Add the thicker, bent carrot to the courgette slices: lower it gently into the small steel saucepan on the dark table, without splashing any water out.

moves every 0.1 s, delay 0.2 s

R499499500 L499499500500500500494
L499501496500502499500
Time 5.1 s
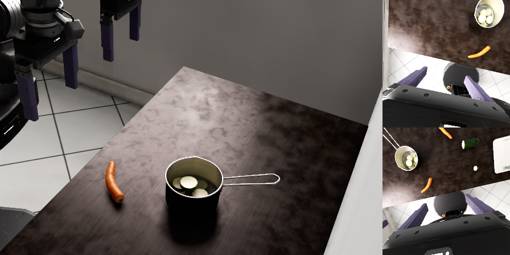C539 R450654452500600500456500410110e367579439 L474671534500600500456500410110e397582562

R499500500 L498504491499504498487
L496508481498508497500
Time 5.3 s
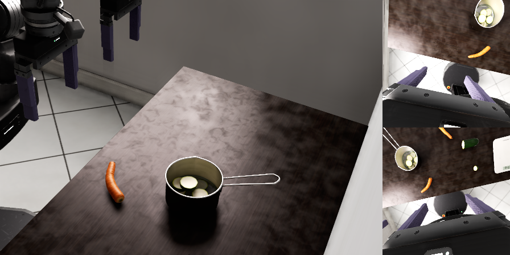C539 R450653452500600500456500410110e367579439 L474671534500600500456500410110e397582562

L496511471497513496494
L496515464497516495500
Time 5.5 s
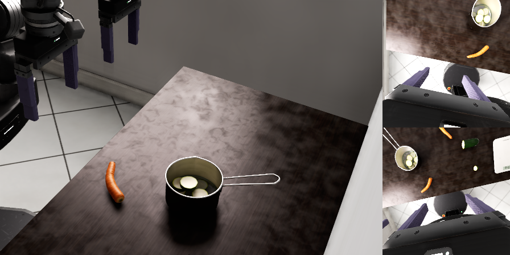C539 R450654452500600500456500410110e367579439 L474672531502600499452500412097e397582562

L496518462496517495493
L495521462495517495500
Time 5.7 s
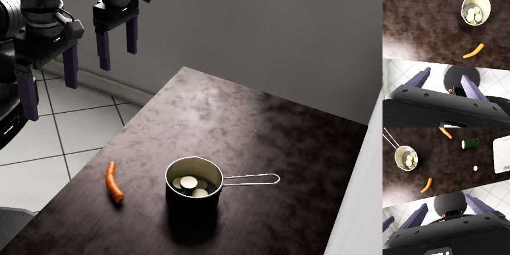C539 R450654452500600500456500410110e367579439 L473675524505600497443500418091e397582563

L495522462495517495494
L496524463494518495500
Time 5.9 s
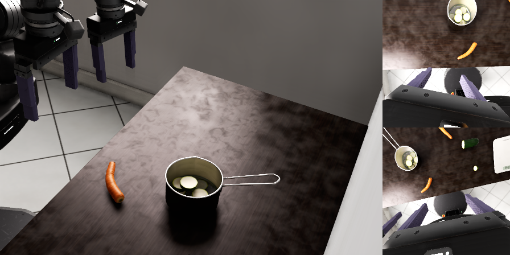C539 R450654452500600500456500410110e367579439 L473680516508599493433500426084e400582562

L496526464493518495493
L496528466493517496500
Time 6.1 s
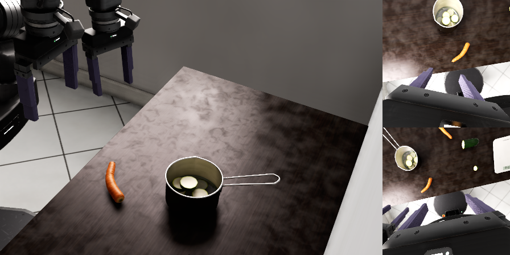C539 R450654452500600500456500410110e367579439 L471686506510599487421500438078e405582561

L497531468493517496494
L498534471493518496500
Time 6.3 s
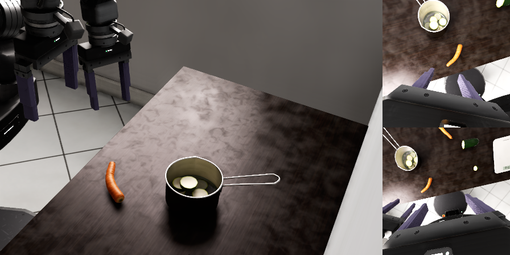C539 R450654452500600500456500410110e367579439 L471693498511598481414500449071e410582559

L499535474493518497493
L500532480494516497500
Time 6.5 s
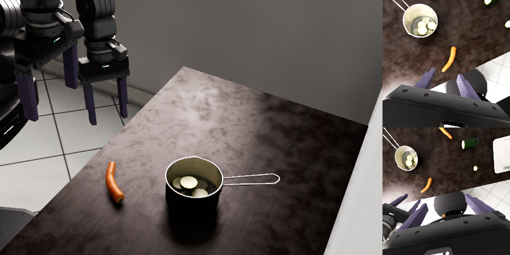C539 R450654452500600500456500410110e367579439 L470698493511597476409500458065e413582558

L500527486495512498500
L500521491496508499500
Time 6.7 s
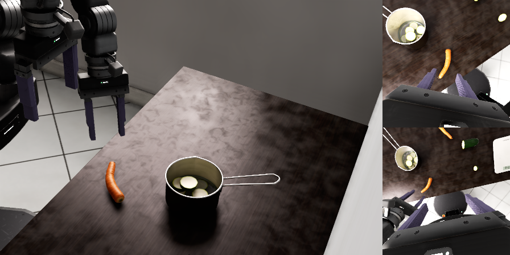C539 R450654452500600500456500410110e367579439 L470706488508595471404499471058e421583555

L500515495497505499500
L499509498
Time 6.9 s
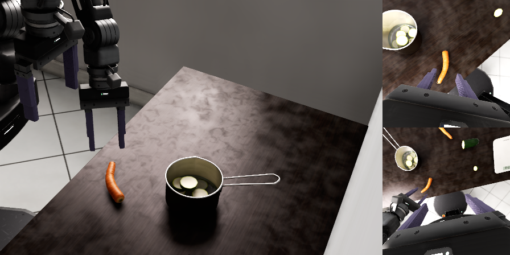C539 R450654452500600500456500410110e367579439 L470712485507594467402499479058e428585552

L498505500
L499502500
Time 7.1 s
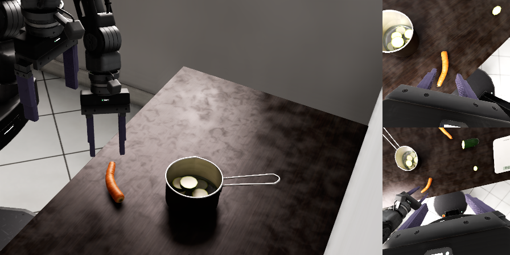C539 R450654452500600500456500410110e367579439 L471715484506593465402500482058e432586551

hold
hold
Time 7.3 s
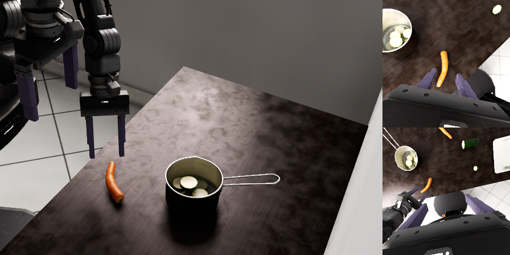C539 R450654452500600500456500410110e367579439 L470716484506593465402500482058e433587551

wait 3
L498498500
hold
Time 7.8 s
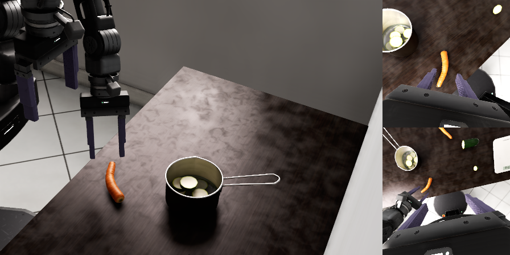C539 R450654452500600500456500410110e367579439 L470716484506593465402500482058e433587551

hold
L499501500500500500492
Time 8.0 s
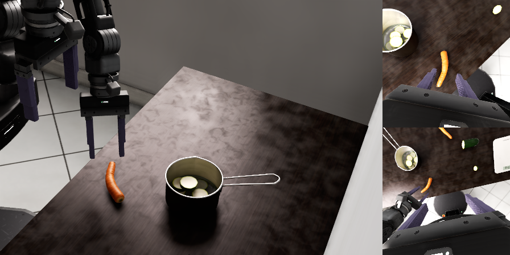C539 R450654452500600500456500410110e367579439 L470716484506593465402500482058e433587551

L500507500
L502514499500501500500
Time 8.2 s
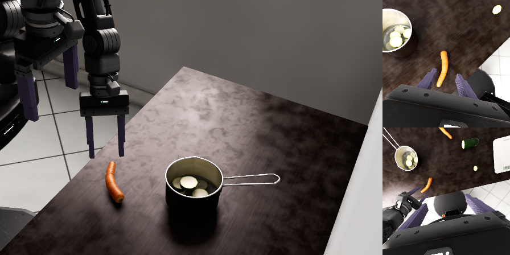C539 R450654452500600500456500410110e367579439 L470716484506593465402500482058e433587551

L503522496
L502528495500501500500
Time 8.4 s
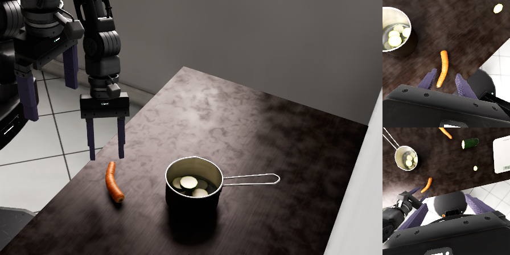C539 R450654452500600500456500410110e367579439 L470718484506593465402500482052e434587550

L501527495
L501521495500500499460
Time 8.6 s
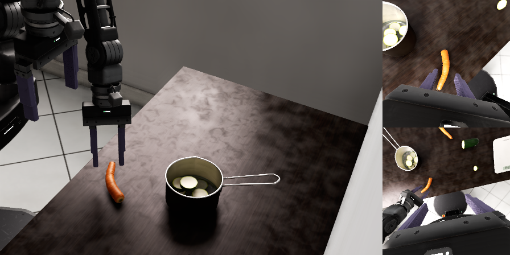C539 R450654452500600500456500410110e367579439 L471723483506593465401499483050e439590548

L500514497500500499460
L500507499500500499460
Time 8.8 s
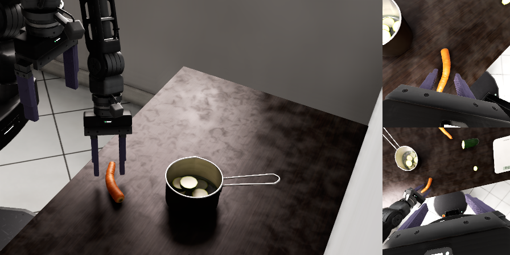C539 R450654452500600500456500410110e367579439 L472729482505593465401499483046e445593544

L500503500
L499500500500500500500
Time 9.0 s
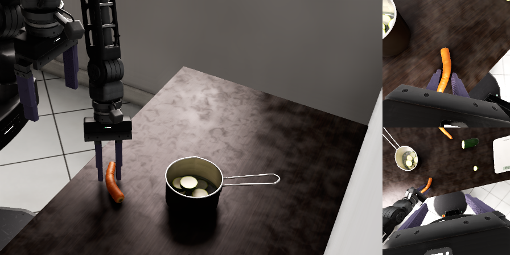C539 R450654452500600500456500410110e367579439 L472732481506593465401500483028e448595542

hold
hold
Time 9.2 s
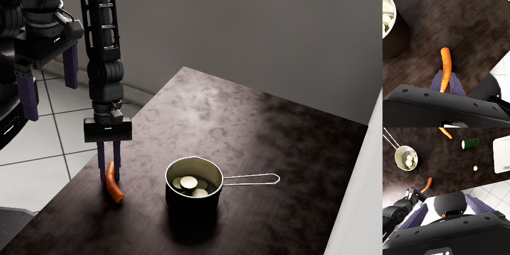C539 R450654452500600500456500410110e367579439 L472732481506593465401500483022e448595541

hold
L499495501
L499488502
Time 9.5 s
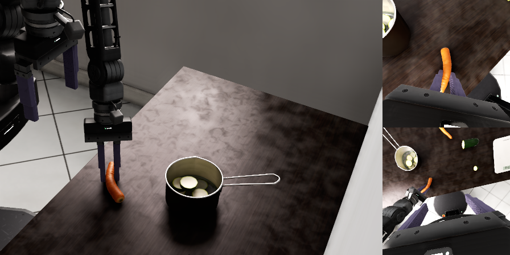C539 R450654452500600500456500410110e367579439 L472732481506593465401500483022e448595542

L500480502502495500500
L500475503504491501500
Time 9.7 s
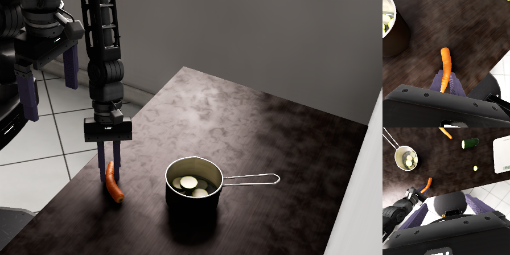C539 R450654452500600500456500410110e367579439 L472732481506593465401500483022e448595542

L502472503505488502500
L503473503505487502500
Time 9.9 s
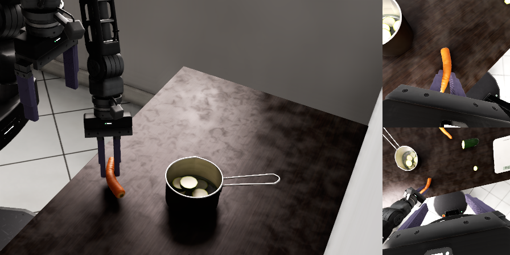C539 R450654452500600500456500410110e367579439 L472728482507594466402500480022e444592543

L504479501504489502500
L503485500503492501500
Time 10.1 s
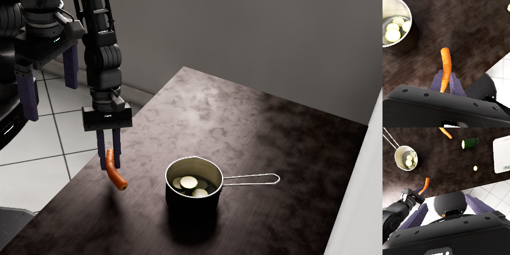C539 R450654452500600500456500410110e367579439 L473722482508595470404499472022e438588542

L502492501
hold
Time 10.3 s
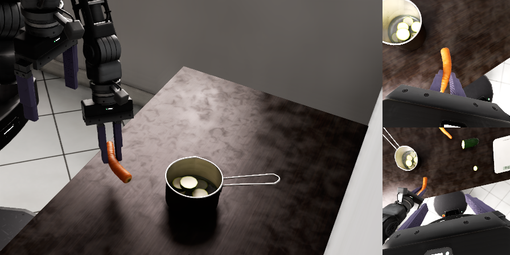C539 R450654452500600500456500410110e367579439 L474717483509596474407499463022e434586542

L499499500500500500500
hold
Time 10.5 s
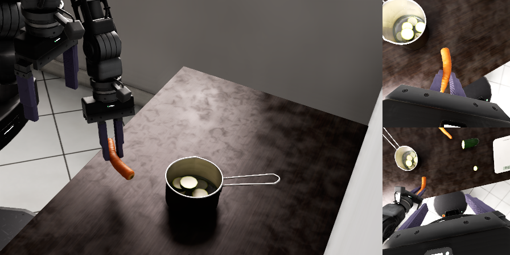C539 R450654452500600500456500410110e367579439 L474715483510596476408499460022e432585542

L499498499
L501494499501497500500
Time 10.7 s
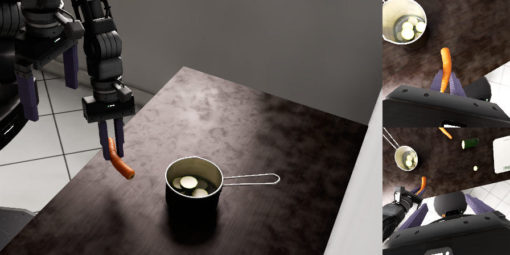C539 R450654452500600500456500410110e367579439 L474715483510596476408499460022e432585542

L503489499502494501500
L507481498504489503500
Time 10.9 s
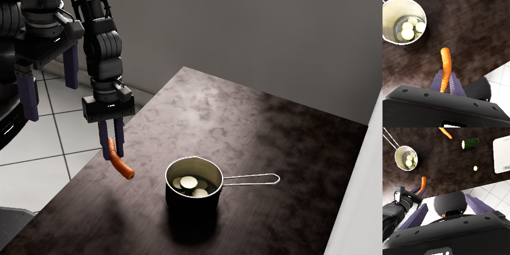C539 R450654452500600500456500410110e367579439 L475714483510597476409499458022e432585542

L513475497505486504500
L517475495505484504500
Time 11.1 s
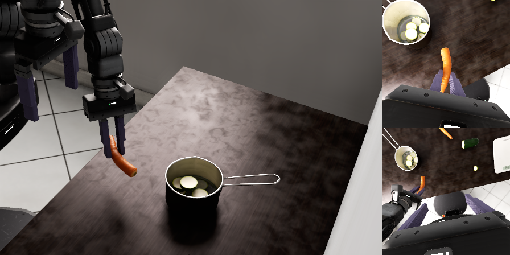C539 R450654452500600500456500410110e367579439 L476712483510597478411499454022e431585542

R499499500 L519478494505483504500
L522482492505484504500
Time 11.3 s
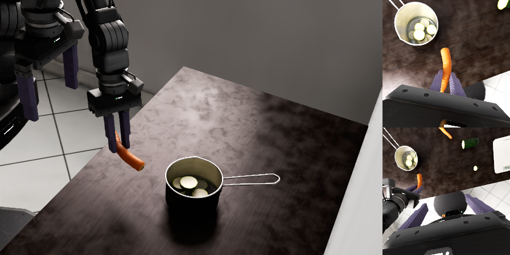C539 R450654452500600500456500410110e367579439 L479706482509598483417498444022e430584542

L524485490505484505500
L525489490504483505500
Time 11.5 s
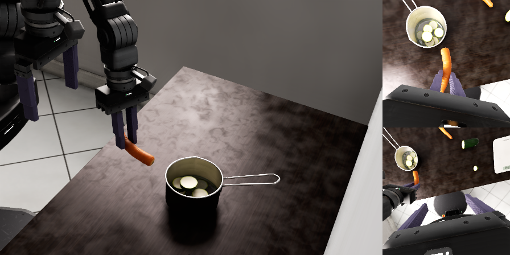C539 R450654452500600500456500410110e367579439 L484702480508599488425498434022e431584539

L525492490503483505500
L526494490503484505500
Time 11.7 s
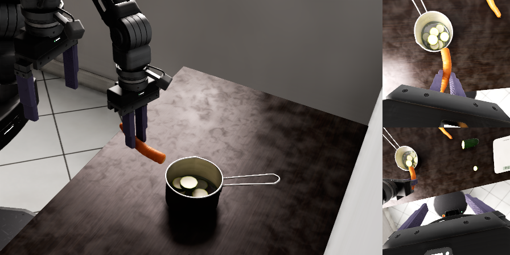C539 R450654452500600500456500410110e367579439 L489699478504600493434497425022e434586534

L526496489503484505500
L526498489503484506500
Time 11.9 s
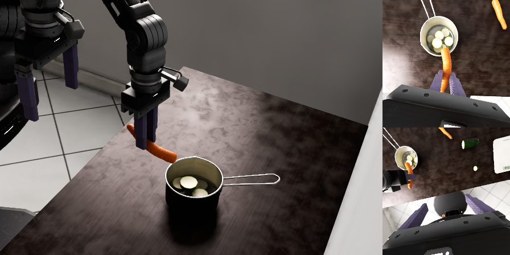C539 R450654452500600500456500410110e367579439 L495697476501600496445497417022e438588529

L526500488502484506500
L526502488501483506500
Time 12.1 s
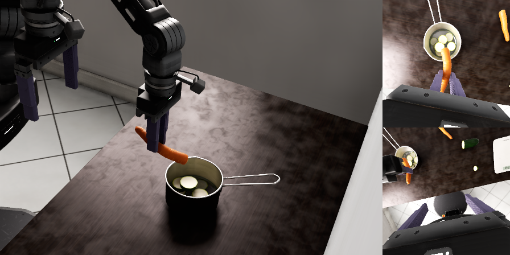C539 R450654452500600500456500410110e367579439 L501697473497600498456497410022e442592524

L525503489501484505500
L522503490500486505500
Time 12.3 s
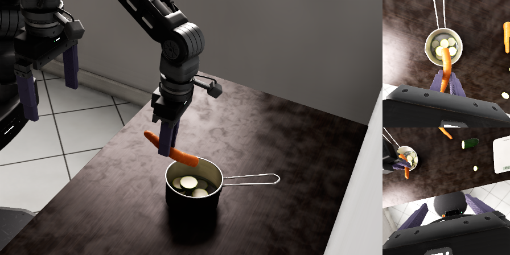C539 R450654451500600500456500410110e367579439 L507697470492600499468496405022e447597518

L517503491500489504500
L512502494500493502500
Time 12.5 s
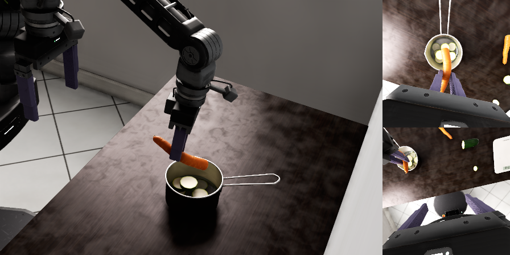C539 R450654452500600500456500410110e367579439 L513698468487599499479496402022e452603514

L508501496500496501500
L505500498
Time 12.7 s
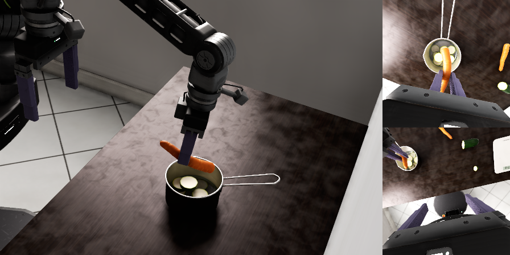C539 R450654452500600500456500410110e367579439 L516699466484599498487496401022e456609511

L503500499
hold
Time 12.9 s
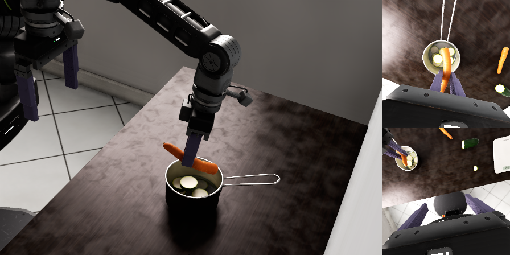C539 R450654452500600500456500410110e367579439 L518699465484599497489496401022e458612509

hold
hold
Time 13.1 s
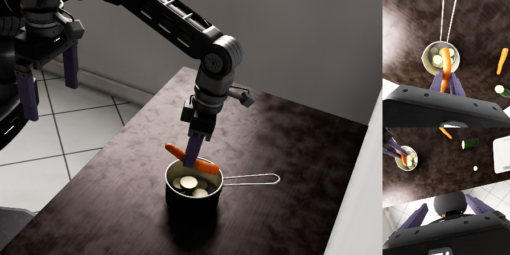C539 R450654452500600500456500410110e367579439 L519699465484599497489496401022e459613509

L500505499
L501512499
L501522500
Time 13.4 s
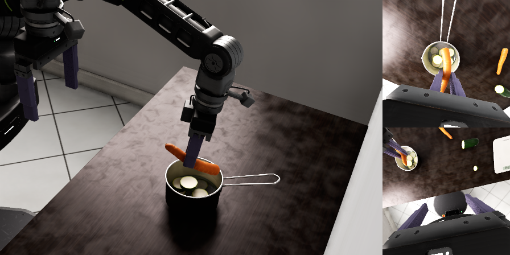C539 R450654452500600500456500410110e367579439 L519699465484599497489496401022e459613509

L501529501
L501529501
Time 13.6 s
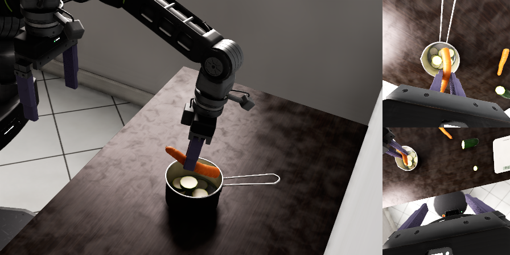C539 R450654452500600500456500410110e367579439 L519702465484599497489496401022e459614509

L500524501
L499518501
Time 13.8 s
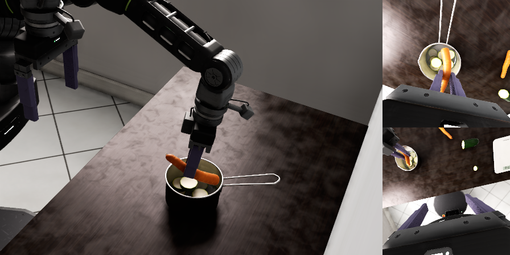C539 R450654452500600500456500410110e367579439 L519708465484599498489496401022e461617508

L499513500
L499508500
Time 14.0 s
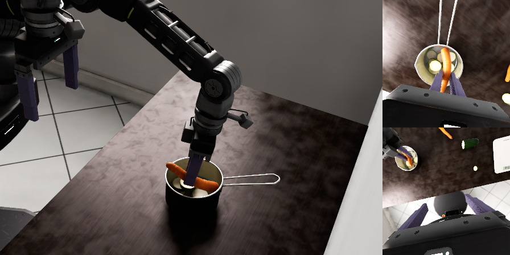C539 R450654452500600500456500410110e367579439 L520714465484599498489496401022e462619508

L499505500500500499500
hold
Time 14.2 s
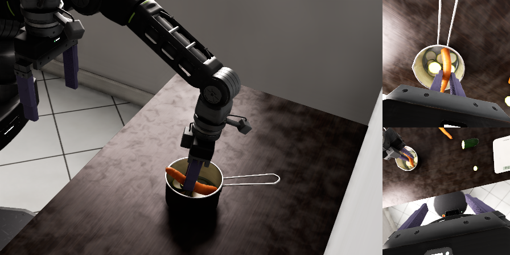C539 R450654452500600500456500410110e367579439 L520717465484599497489496401022e462620507

hold
hold
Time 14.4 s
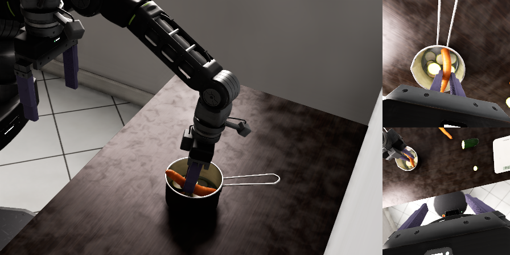C539 R450654452500600500456500410110e367579439 L520719465484599497489496401022e462621507

hold
L500499500500500500516
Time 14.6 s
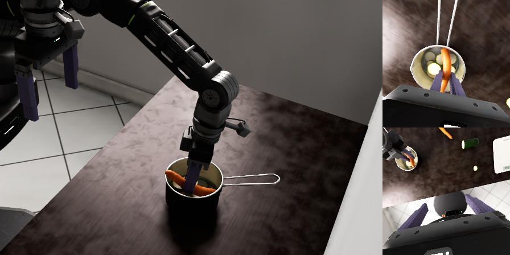C539 R450654452500600500456500410110e367579439 L520719465484599497489496401022e462620507

hold
hold
hold
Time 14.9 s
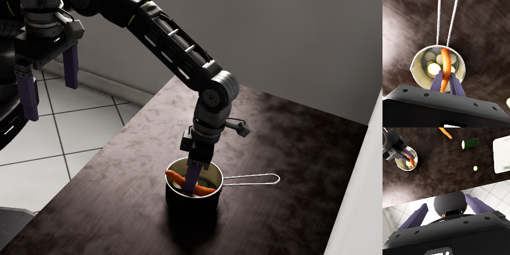C539 R450654452500600500456500410110e367579439 L520719465484599498489496401022e462621507

hold
hold
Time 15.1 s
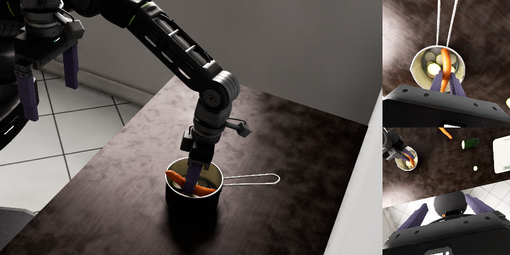C539 R450654452500600500456500410110e367579439 L520719465484599498489496401023e462621507

hold
hold
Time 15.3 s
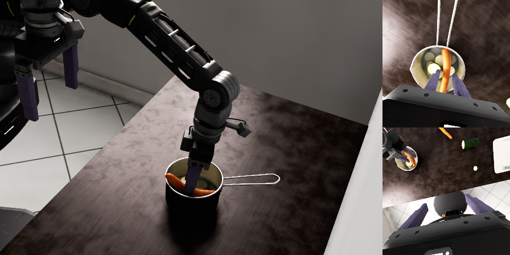C539 R450654452500600500456500410110e367579439 L520719465484599497489496401038e462621507

L499496501
L499491501
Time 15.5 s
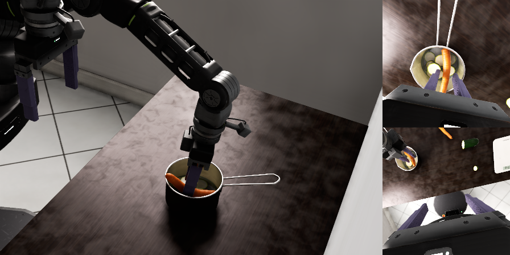C539 R450654452500600500456500410110e367579439 L520719465484599498489496401038e462621507

L500481501
L500468502
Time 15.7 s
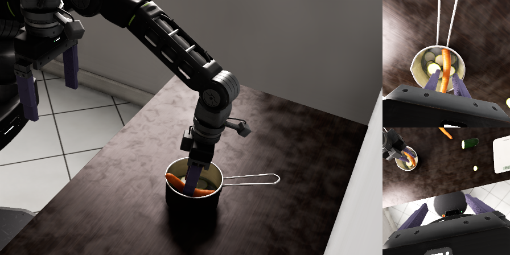C539 R450654452500600500456500410110e367579439 L520718465484599497489496401038e462620507

L498457505499500496500
L493451507499500490500
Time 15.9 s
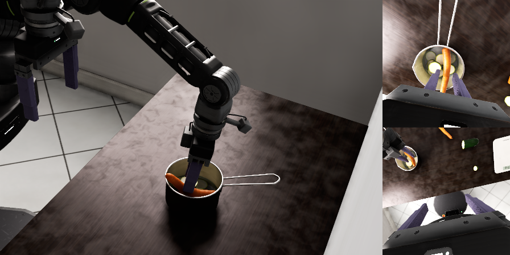C539 R450654452500600500456500410110e367579439 L520715465484599498489496401038e462619508

L488450509499500487500
L484455511499500487500
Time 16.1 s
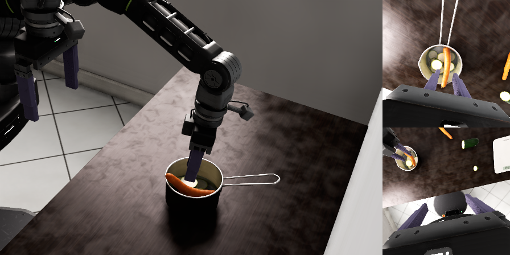C539 R450654451500600500456500410110e367579439 L520706466487599497489495401038e459613510

L485466511499500490500
L489478507499500494500
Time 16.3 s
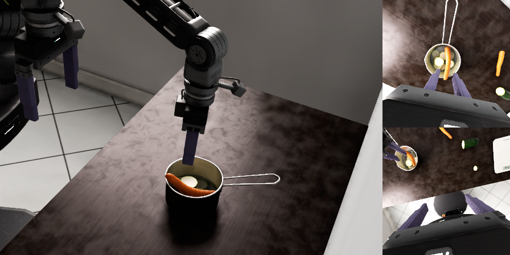C539 R450654452500600500456500410110e367579439 L518695468497600496489495401038e451602514

L494489504500500497500
L497496502
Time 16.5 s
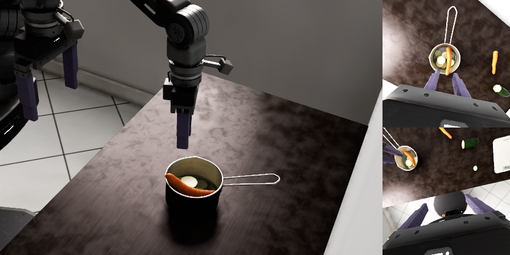C539 R450654452500600500456500410110e367579439 L514687471506600495488495401038e444594520

hold
hold
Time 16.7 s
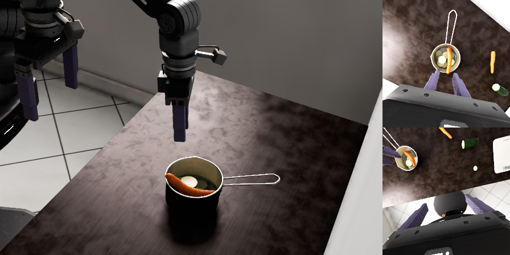C539 R450654452500600500456500410110e367579439 L513685471508599494488495401038e441592522

hold
hold
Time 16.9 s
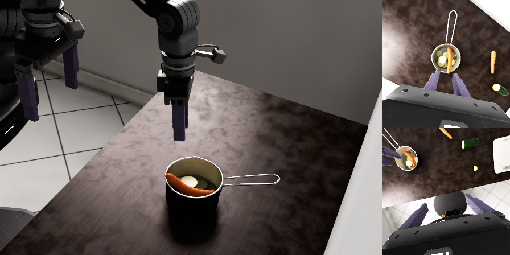C539 R450654451500600500456500410110e367579439 L513684472508599494488495401038e441591522

hold
hold
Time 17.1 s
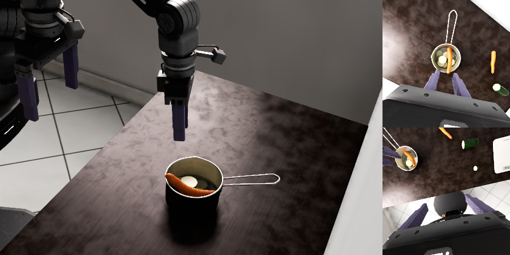C539 R450654452500600500456500410110e367579439 L513684472508600495488496401038e441591522

hold
hold
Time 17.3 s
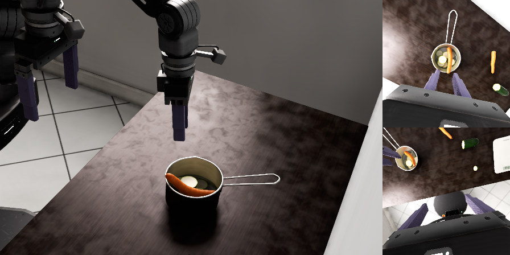C539 R450654452500600500456500410110e367579439 L513684472508600495488496401038e441591522

hold
hold
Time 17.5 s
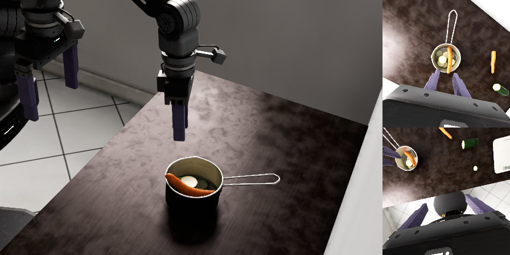C539 R450654452500600500456500410110e367579439 L513684472508600495488496401038e441591522

done
